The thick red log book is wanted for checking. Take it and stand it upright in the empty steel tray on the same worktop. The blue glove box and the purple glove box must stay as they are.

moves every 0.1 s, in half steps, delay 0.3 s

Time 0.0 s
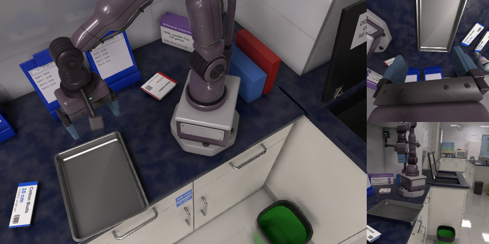C555 R445638345499600492422495438094e505567389

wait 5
Re495500507
hold
hold
hold
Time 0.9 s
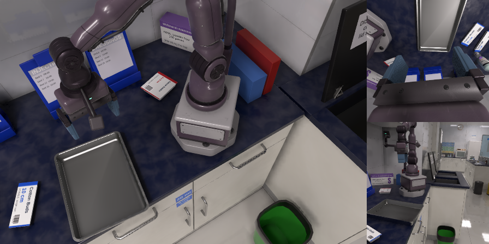C555 R445638345499600492422495438094e505567389

hold
Re494500509
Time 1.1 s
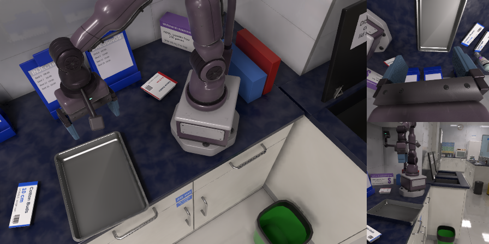C555 R445638345499600492422495438094e504567390

hold
hold
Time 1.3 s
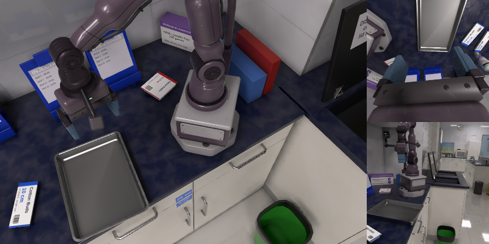C555 R445638345499600492422495437094e504567390

Re494500509
hold
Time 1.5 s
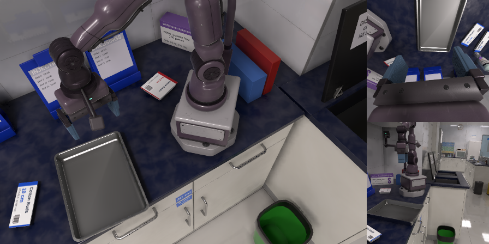C555 R445638345499600492422495437094e504567390

R503500496500498500500e492500511
R520502473498488500500
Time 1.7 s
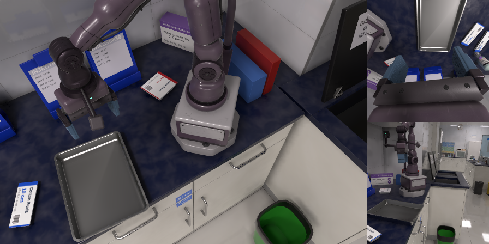C555 R445638345499600492422495438094e503567391

R534502454496480501500
R553506435494472501500
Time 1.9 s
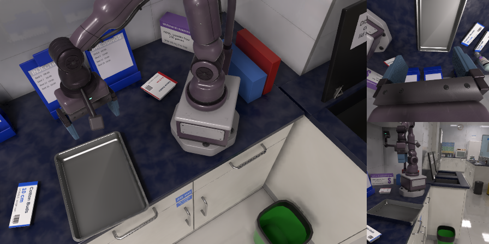C555 R445638345499600492422495438094e503567392

R566512425491468502500
R576516425489466502500
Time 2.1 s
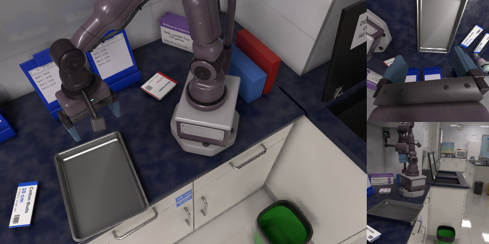C555 R446638343500600492424494435094e502567393

R583518429488464500500
R588522436486464499500
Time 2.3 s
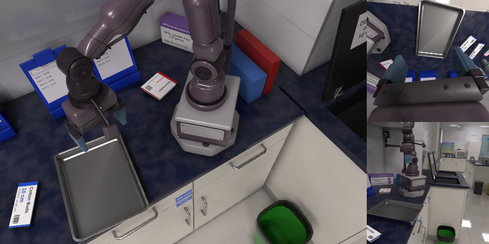C555 R452638336500599490431492428094e502567392

R591524442484466499500
R595524451484468499500
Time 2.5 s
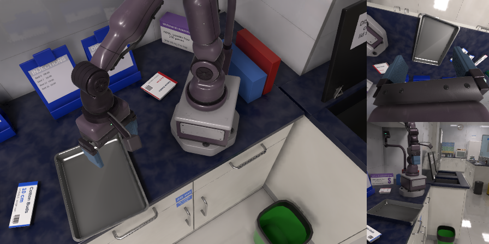C555 R460640328501599486441489420094e503567391

R599526460484468497500e503500496
R602528469485466495500e498500498
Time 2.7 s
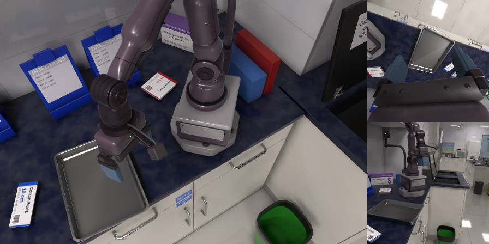C555 R469642321503598481453485413094e503567390

R604528478487466495500e490502498
R606528488487466495500e488502500
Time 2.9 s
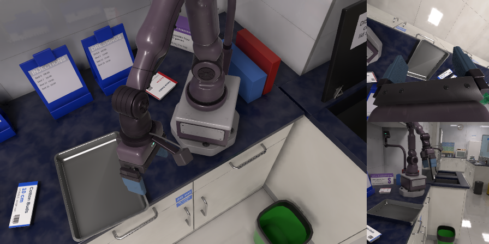C555 R480645315506597476464480409094e504567389

R606528498489466496500e486502497
R604528510491466496500
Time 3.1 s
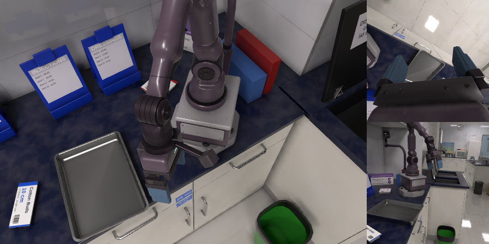C555 R491648312511595472475475406094e504567389

R604528520493464495500
R600530532495464495500
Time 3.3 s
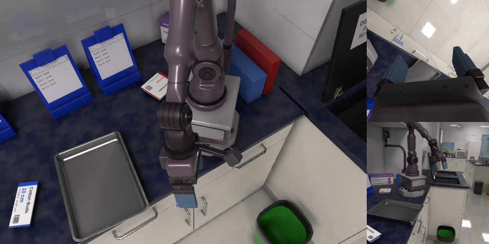C555 R503651310516594469487471405094e503567389

R598528542496464497500
R593526547498462500500
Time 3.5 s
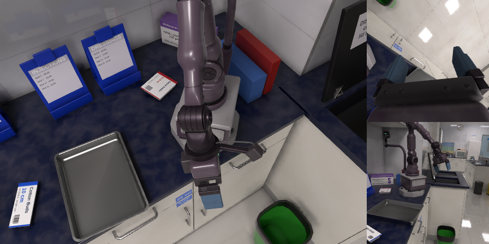C555 R514654311521593468499468405094e502567388

R586522549500462500500
R582516551500462500500
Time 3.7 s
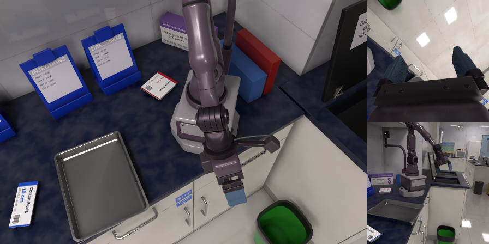C555 R525658314526592470512466407094e501567387

R580510550500462500500
R578504550500462500500
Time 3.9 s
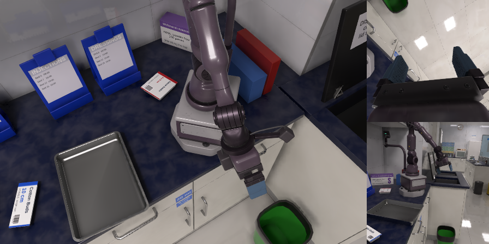C555 R536661319530591473525465410094e502567386

R576500550498464500500
R575500555498464500500
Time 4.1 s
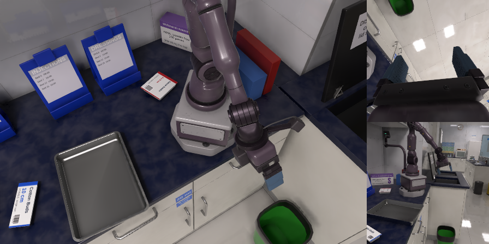C555 R545662325534591477537465414094e503567385

R572500561500462498500
R569498564503462496500
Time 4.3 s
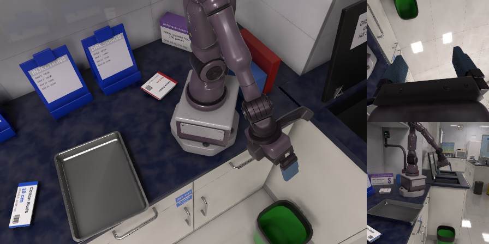C555 R553663330536591482550465421094e504567384

R566496570503464494500
R562494577505464493500
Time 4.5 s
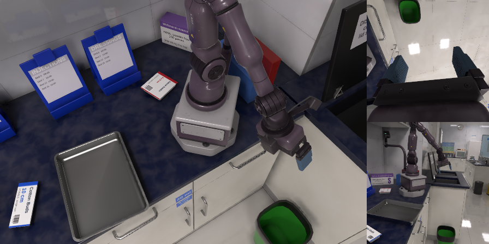C555 R562663336538591486560464428094e506567383

R556494580506464491500e509502487
R546492576506468491500e532494523
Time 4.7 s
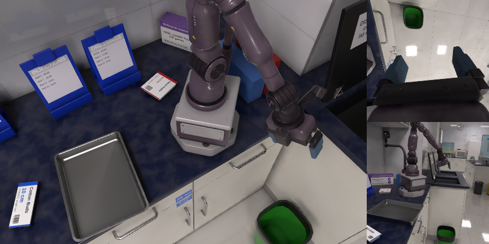C555 R569663343541591492569464437094e507567381

R539494571507470493500e552490555
R536494574507470493500e546494554
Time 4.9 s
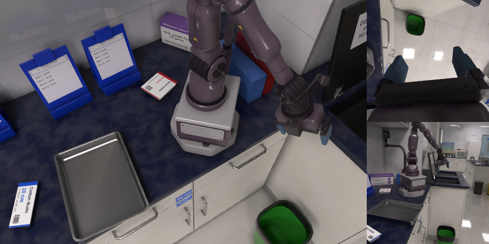C555 R576663351543590500576463447094e508568380

R534492586509468494500e530498536
R522494594513466498500e514500521
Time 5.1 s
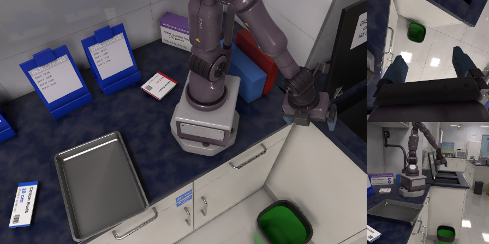C555 R582662360546589507581462456094e511567382

R508496595514466503500e508500514
R496498593515466507500
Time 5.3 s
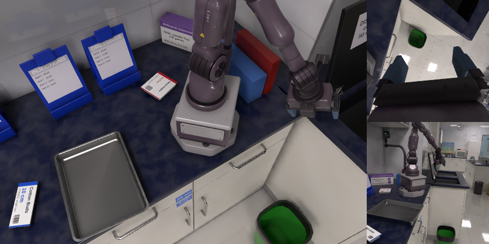C555 R586661368546587514585461464094e516566388

R487502587516468511500
R483506584516468513500
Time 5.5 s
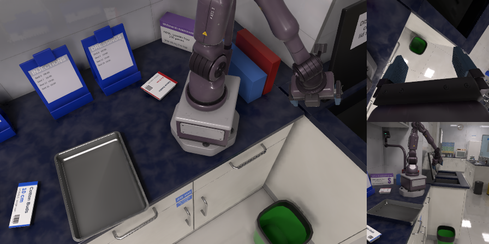C555 R588661378544586524589462474094e518566391

R483510578513468515500e533504529
R481514574513468517500
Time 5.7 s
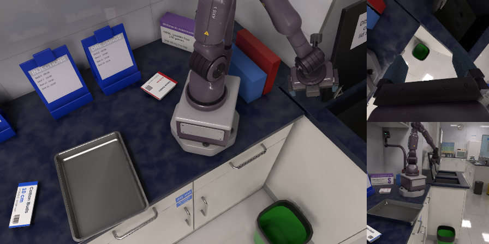C555 R588661388539586533592465483094e519566392

R481518568513470519500
R479518567513470519500
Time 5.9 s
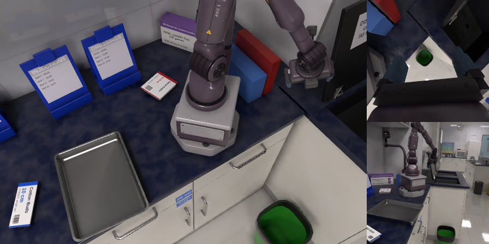C555 R586661398530585543595470493094e522566395

R477518565510470520500
R477518563508470520500
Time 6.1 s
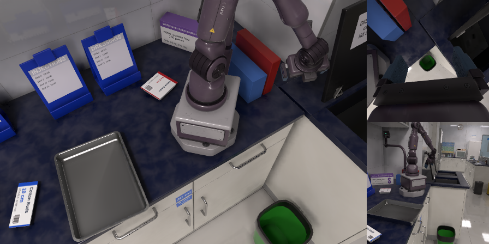C555 R585663406519585549597476503094e526567398

R477520563509468518500
R476518560507470516500
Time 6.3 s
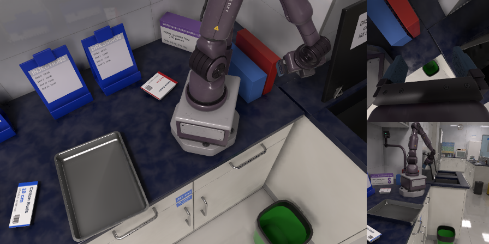C555 R582665413507583555598483514094e531569403

R477516557505472515500
R480514549504474511500
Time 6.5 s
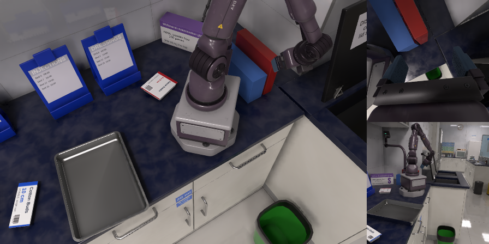C555 R580667420494582557596490524094e536571408

R482512541503478507500
R486508528501486504500
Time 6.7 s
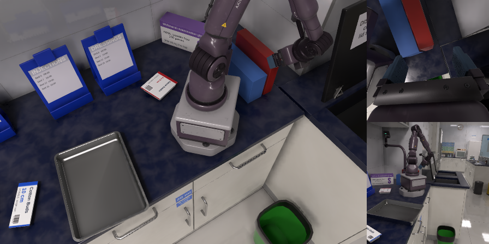C555 R577669427482579558593495535094e539573412

hold
R500500502
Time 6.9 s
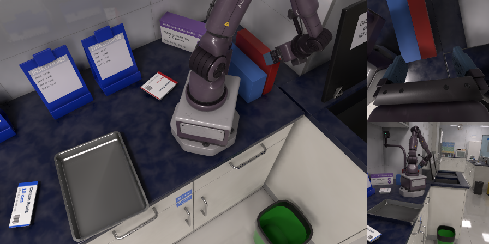C555 R575671433473578557589499545094e542575416

R500500500
hold
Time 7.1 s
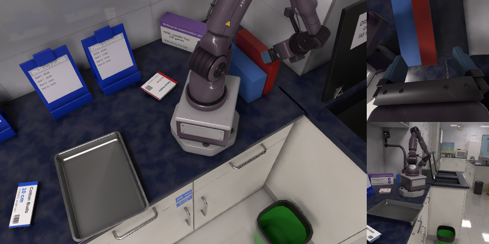C555 R573671436468577556587500550094e542576418

R495510507
R488528518
R482540527
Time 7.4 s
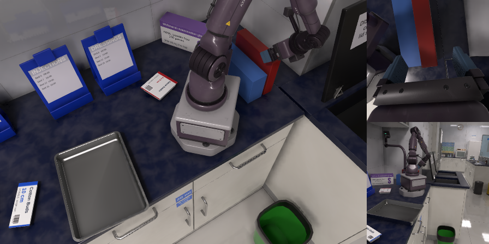C555 R573672436468577556587500550094e542576418

R482544529
R482538527
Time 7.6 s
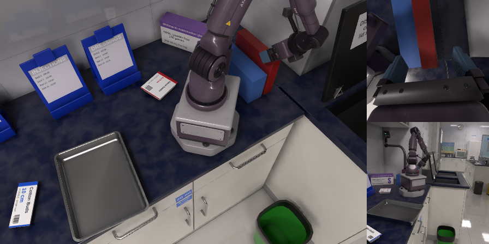C555 R572673437468577556587500550094e543576419

R488530522
R493520513
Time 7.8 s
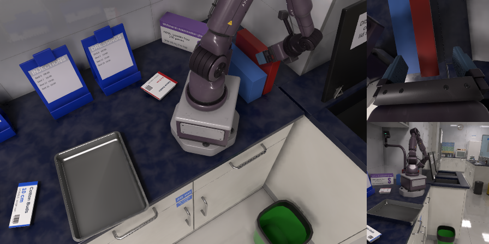C555 R571678441468577556587500550094e544578421

R497508506
hold
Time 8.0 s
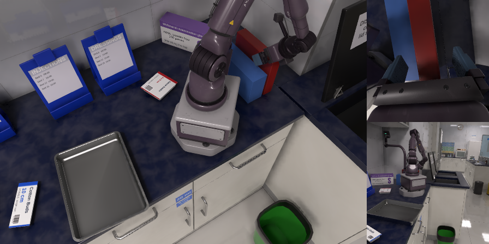C555 R569682444468577555587500550094e546580424

hold
R500500500500500500460
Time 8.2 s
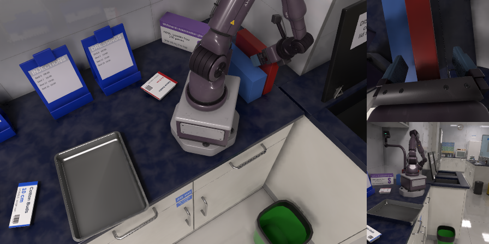C555 R568684445468577556587500550094e547581426

R500500500500500500460
R500500500500500500460
R500500500500500500460
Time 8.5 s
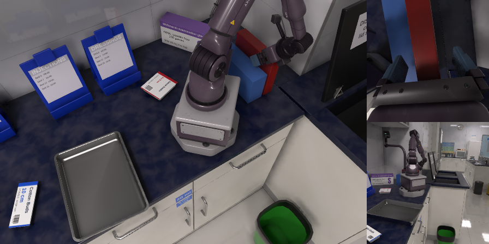C555 R568684445468577556587500550094e547581426

R500500500500500500460
R500500500500500500490
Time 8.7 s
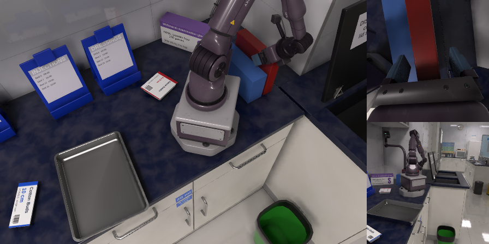C555 R568684445468577556587500550071e547581426

R500500500500500500490
R500500500500500500490
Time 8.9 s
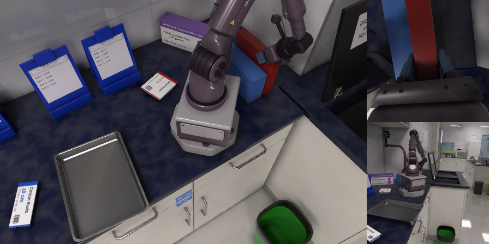C555 R568684445468577556586500550040e547581426

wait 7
R506484501
R510468502
R516450499
R522438494e477472461
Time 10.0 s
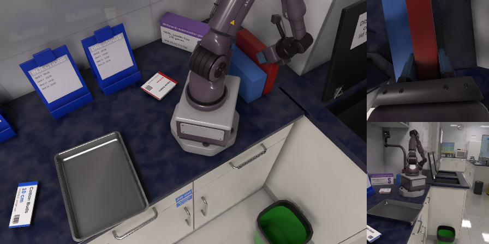C555 R568684445468577556586500550040e547581426

R525438487e482474456
R527446479
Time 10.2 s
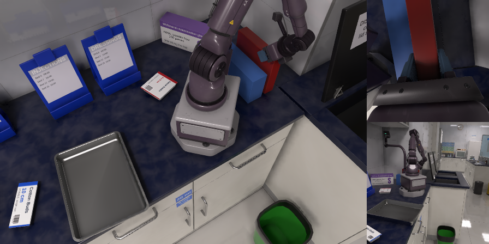C555 R569681445468577555587500550040e545580425

R525460474
R521472474
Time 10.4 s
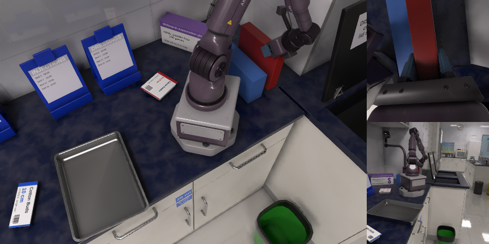C555 R571674444468577555586501550040e542577421

R511484484
R503494494
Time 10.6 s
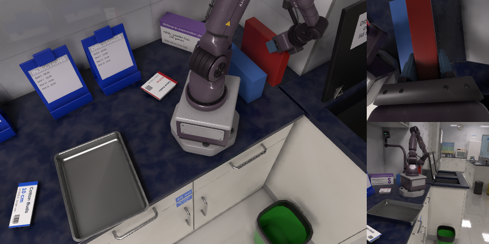C555 R574668442468577555586500550040e540575417

hold
hold
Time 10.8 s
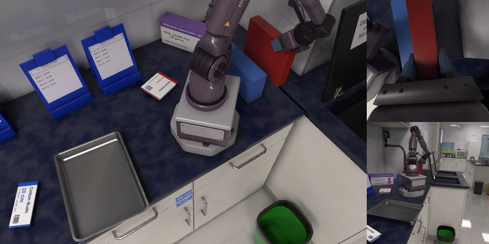C555 R577665439468577555586500550040e540574416

R509496477502510500500
R516492452500520498500
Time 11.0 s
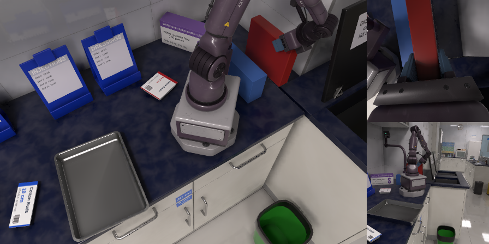C555 R577665438468577555586500550040e540574415

R517486432499528496500
R513484421497532493500
R508484416496534491500
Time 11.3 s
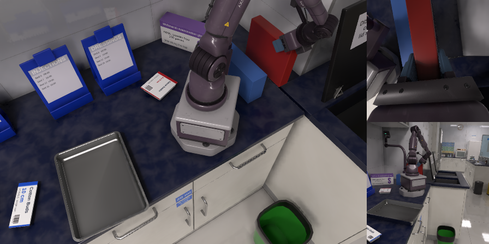C555 R578665436469577556588500548040e540574415

R504484419492534490500
R499484420490534490500
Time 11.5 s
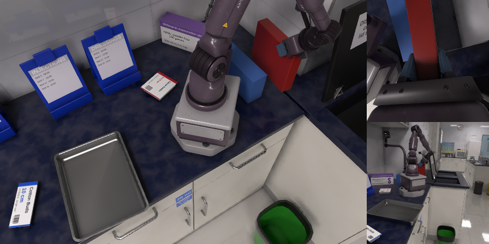C555 R580663429477578558592499539040e539572411

R497486422490534488500
R499488422490534488500
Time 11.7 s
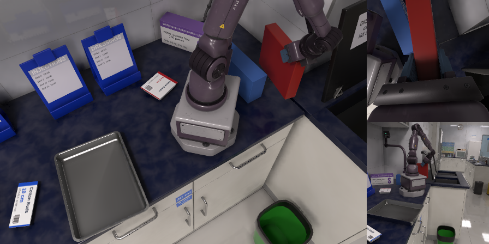C555 R581662420487580559596496526040e535570407

R501490421488532489500
R504494417486532489500
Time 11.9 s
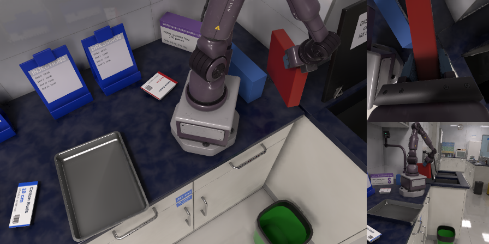C555 R581660411498583556599493514040e530568401

R507498414486532489500
R506502409487534491500
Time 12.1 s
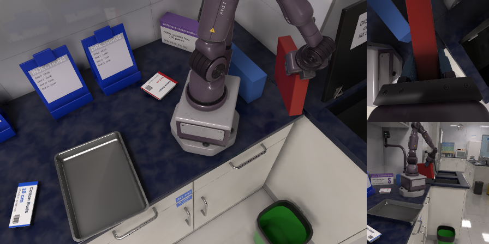C555 R580659403509585552599488501040e524567396

R502502407487534491500
R494502405487534493500
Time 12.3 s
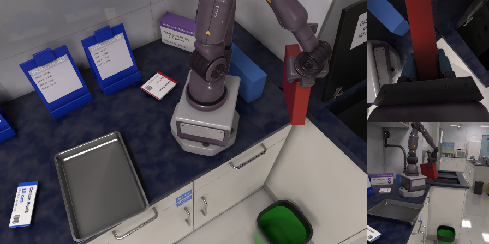C555 R581659394519587546598484490040e519566392

R486502406487534493500
R477500408491536496500
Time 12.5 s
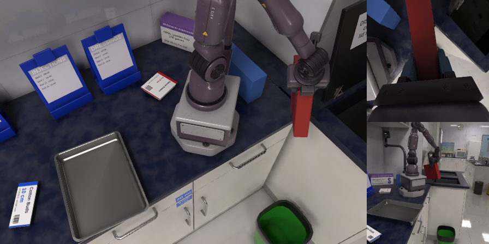C555 R581659384527588538596480478040e518566391

R469500410492536498500
R458498414494536499500
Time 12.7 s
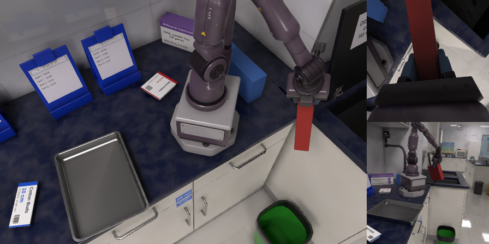C555 R581660374534589530591476467040e517566390

R448498421498538498500e487500495
R443498426500538498500e488500498
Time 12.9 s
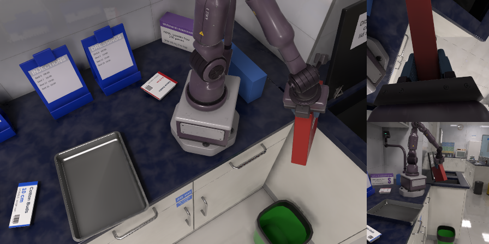C555 R578660364538590521586474456040e516566389

R438500431500538500500
R433498436500536500500
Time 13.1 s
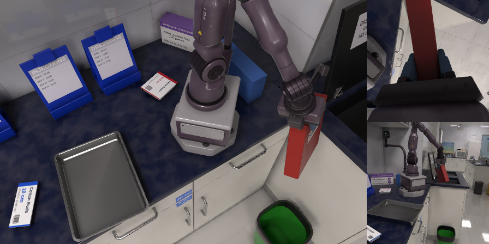C555 R574660354541590514579472446040e514566388

R428498439500536500500
R425498445500538500500
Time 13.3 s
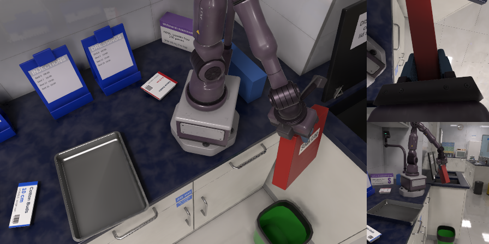C555 R567660346543590508570472434040e513566388

R420498450500538500500
R417498455500538500500
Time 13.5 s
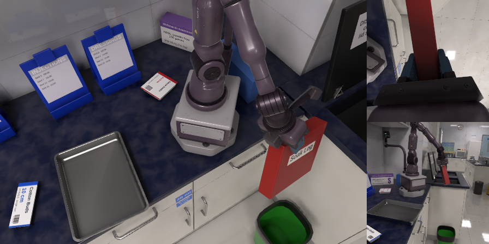C555 R560660339543590502560472425040e511566387

R414498461500538500500e482502507
R413498465500536498500e489500506
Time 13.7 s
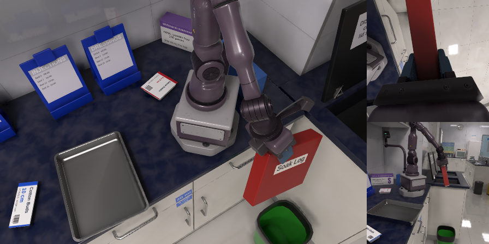C555 R552660333543590496549473417040e508567387

R411498466500536498500
R410498470503536496500
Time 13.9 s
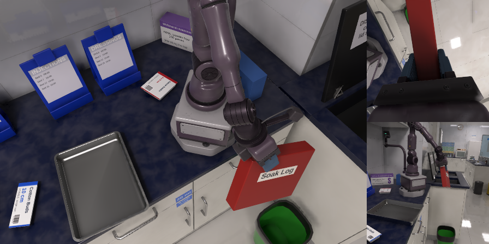C555 R542660328542590490537473411040e505567388

R410498472505536493500
R409496476508536491500
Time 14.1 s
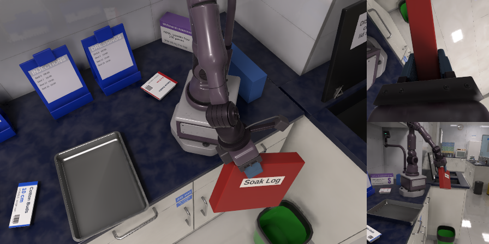C555 R533660325540590484524473407040e504567389

R408494482508536489500
R407494486507534487500
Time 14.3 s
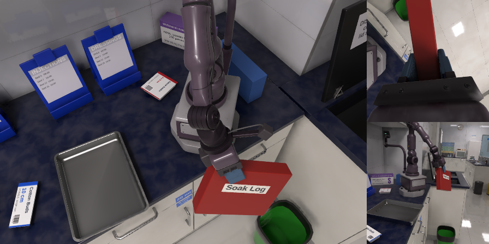C555 R523660321539590480510474404040e503567388

R406492490507534485500
R405490494507532483500
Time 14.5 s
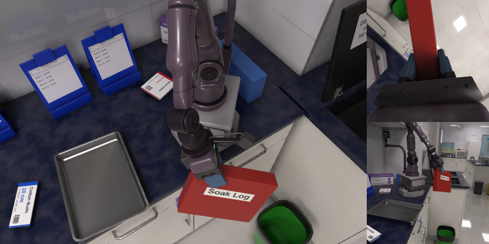C555 R513659319539589477496477403040e498568388

R402490499505532483500
R399494507505534483500
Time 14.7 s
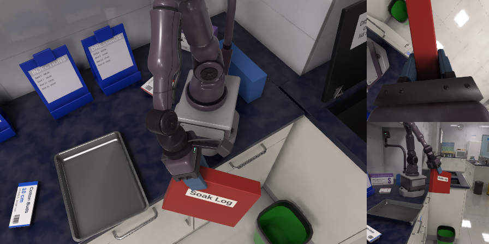C555 R503659317540588475483480404040e493569388

R398496513503534482500
R398500521501532484500
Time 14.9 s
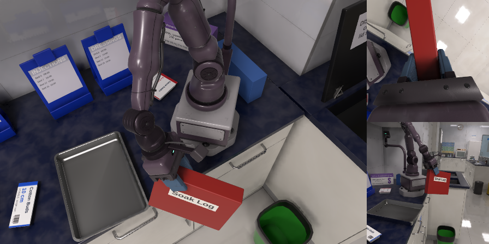C555 R492658317542587472470485406040e488571388

R397504527501532486500
R398510533501532486500
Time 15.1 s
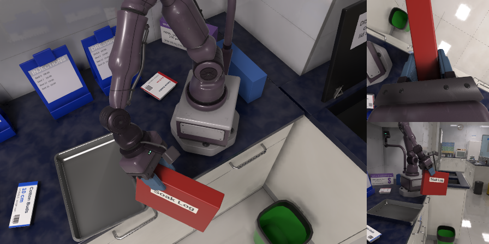C555 R481657318544584469457489410040e483573389

R401514540498530487500e455528532
R405518549498530491500e460528537
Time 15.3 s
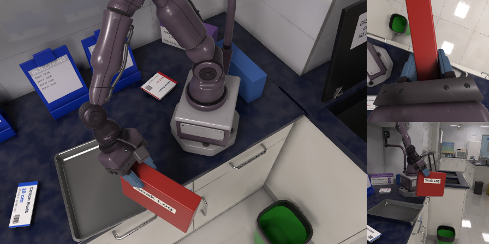C555 R470658320545582464446493416040e478575391

R408522553499530494500
R413524558499530496500
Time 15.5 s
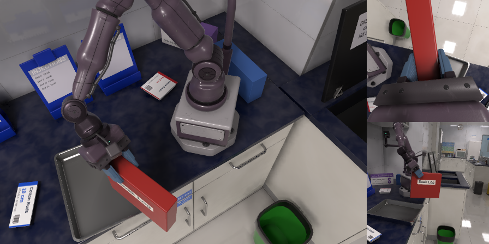C555 R459659323544580459436497423040e473577394

R418524563498528498500
R428522563498526500500
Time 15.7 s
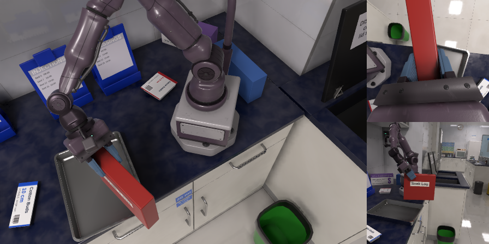C555 R448661329542578454427499431040e469581398

R439518561500522500500
R453514552500518500500
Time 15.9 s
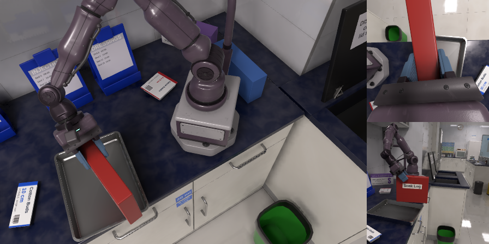C555 R439664335538577449420500440040e466583401

R468510541498514500500
R483504523498508498500
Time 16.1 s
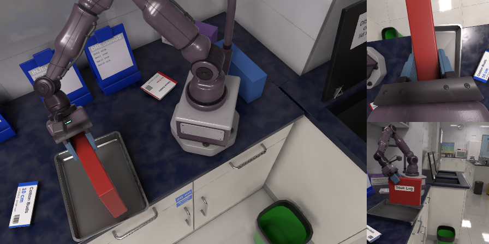C555 R431666342533577445414500448040e464585404

hold
R500498500500500500500
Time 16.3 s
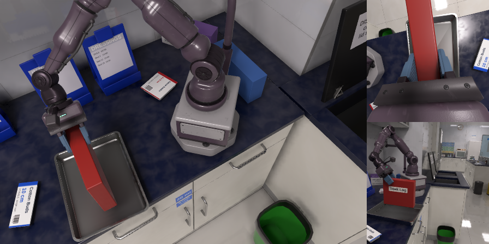C555 R425668348529577444411500454040e463586407

hold
R500502500498500500500
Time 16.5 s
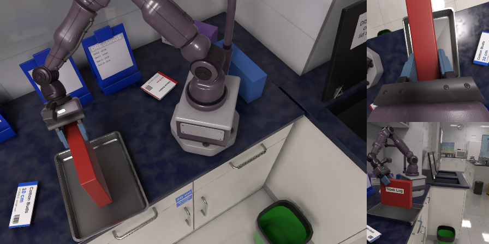C555 R423669351527577442409500458040e463587408

R500518500
R500536500
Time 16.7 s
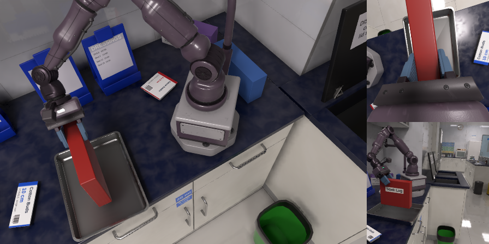C555 R423669351527577443409500458040e463587408

R500544500
R500542500
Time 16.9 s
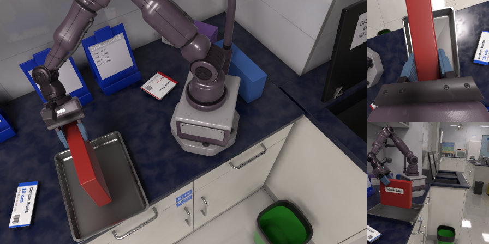C555 R423669351527577443409500458040e463587408

R500532500
R500524500
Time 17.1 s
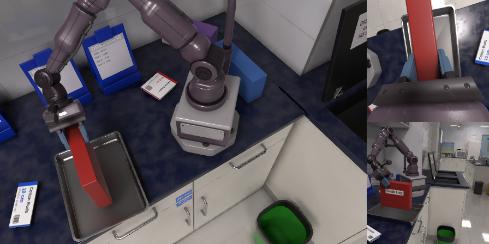C555 R423673351527577442409500458040e461589409

R500516500
R500512500
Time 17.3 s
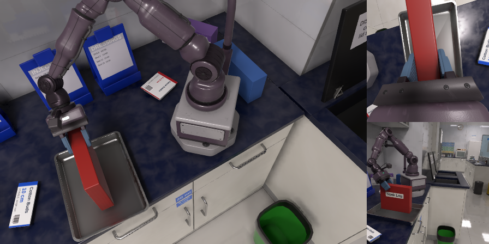C555 R423678351527577442409500458040e458592409

R500504500498500500500
hold
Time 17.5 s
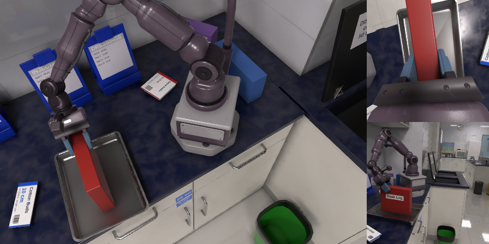C555 R423681351527577442409500458040e457593409

hold
R500500500500500500515
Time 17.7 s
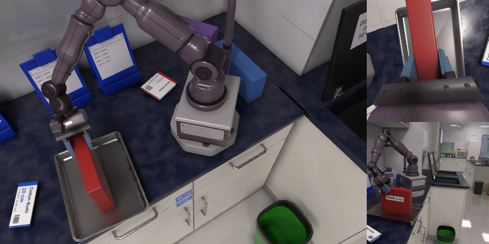C555 R423683351527577442409500458040e456594409

hold
hold
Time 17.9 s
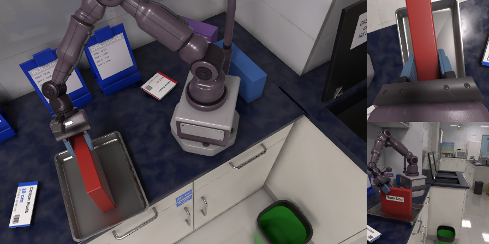C555 R423683351527577442409500458040e456594409

hold
R496492507500500500539
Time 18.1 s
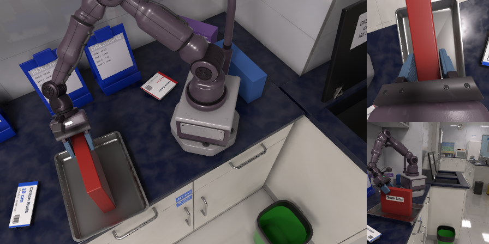C555 R423683351527577442409500458054e456594409

R492476519
R486456530
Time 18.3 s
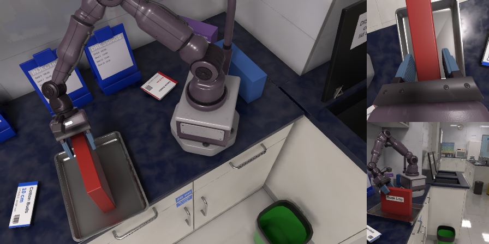C555 R423683351527577442409500458055e456594409

R482440537
R482432537
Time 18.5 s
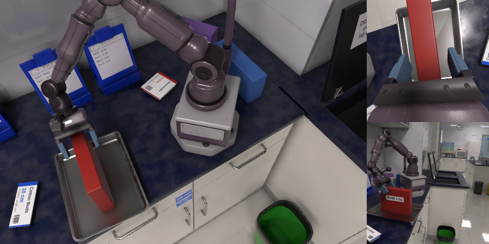C555 R422681352527577442409500458086e456594410

R483434533
R487442526e522482511
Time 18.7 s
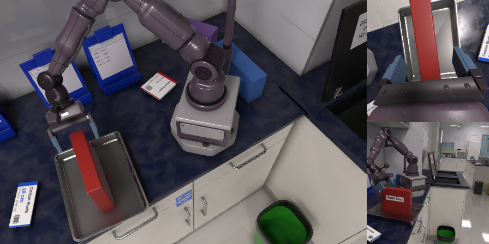C555 R421676356527577442409500458094e459592410

R490452520
R493466513
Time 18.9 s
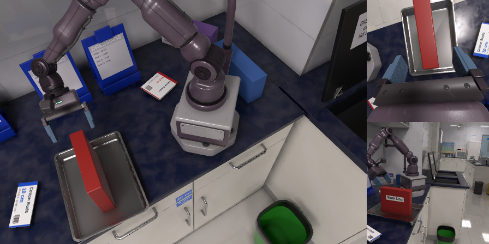C555 R419668360527577442409500458094e462589411

hold
hold
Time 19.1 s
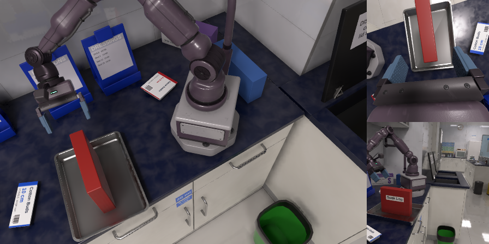C555 R418662362527577442409500458094e465586412

R500500500
hold
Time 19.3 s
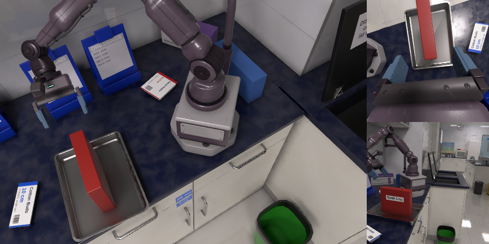C555 R417659364527577442409500458094e466585413

hold
hold
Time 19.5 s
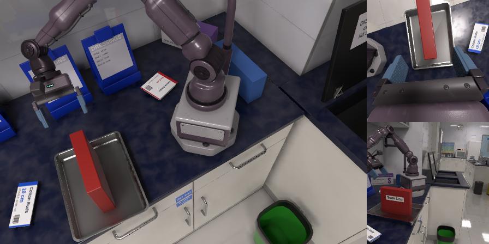C555 R417659364527577442409500458094e466585413

hold
hold
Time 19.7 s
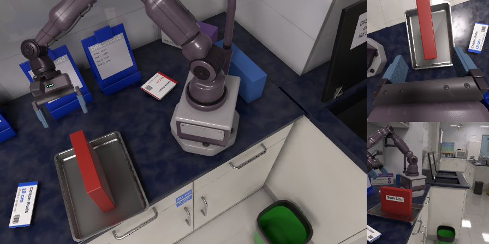C555 R417659364527577442409500458094e466585413

hold
hold
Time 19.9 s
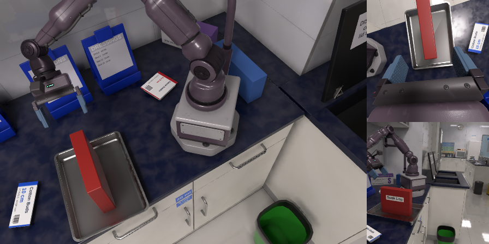C555 R417659364527577442409500458094e466585413

hold
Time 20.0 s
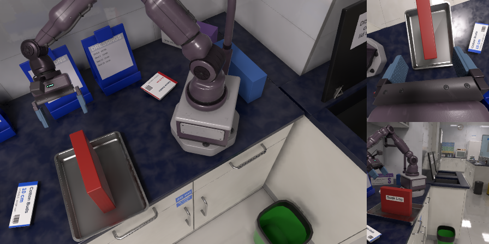C555 R417659364527577442409500458094e466585413

hold
hold
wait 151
done
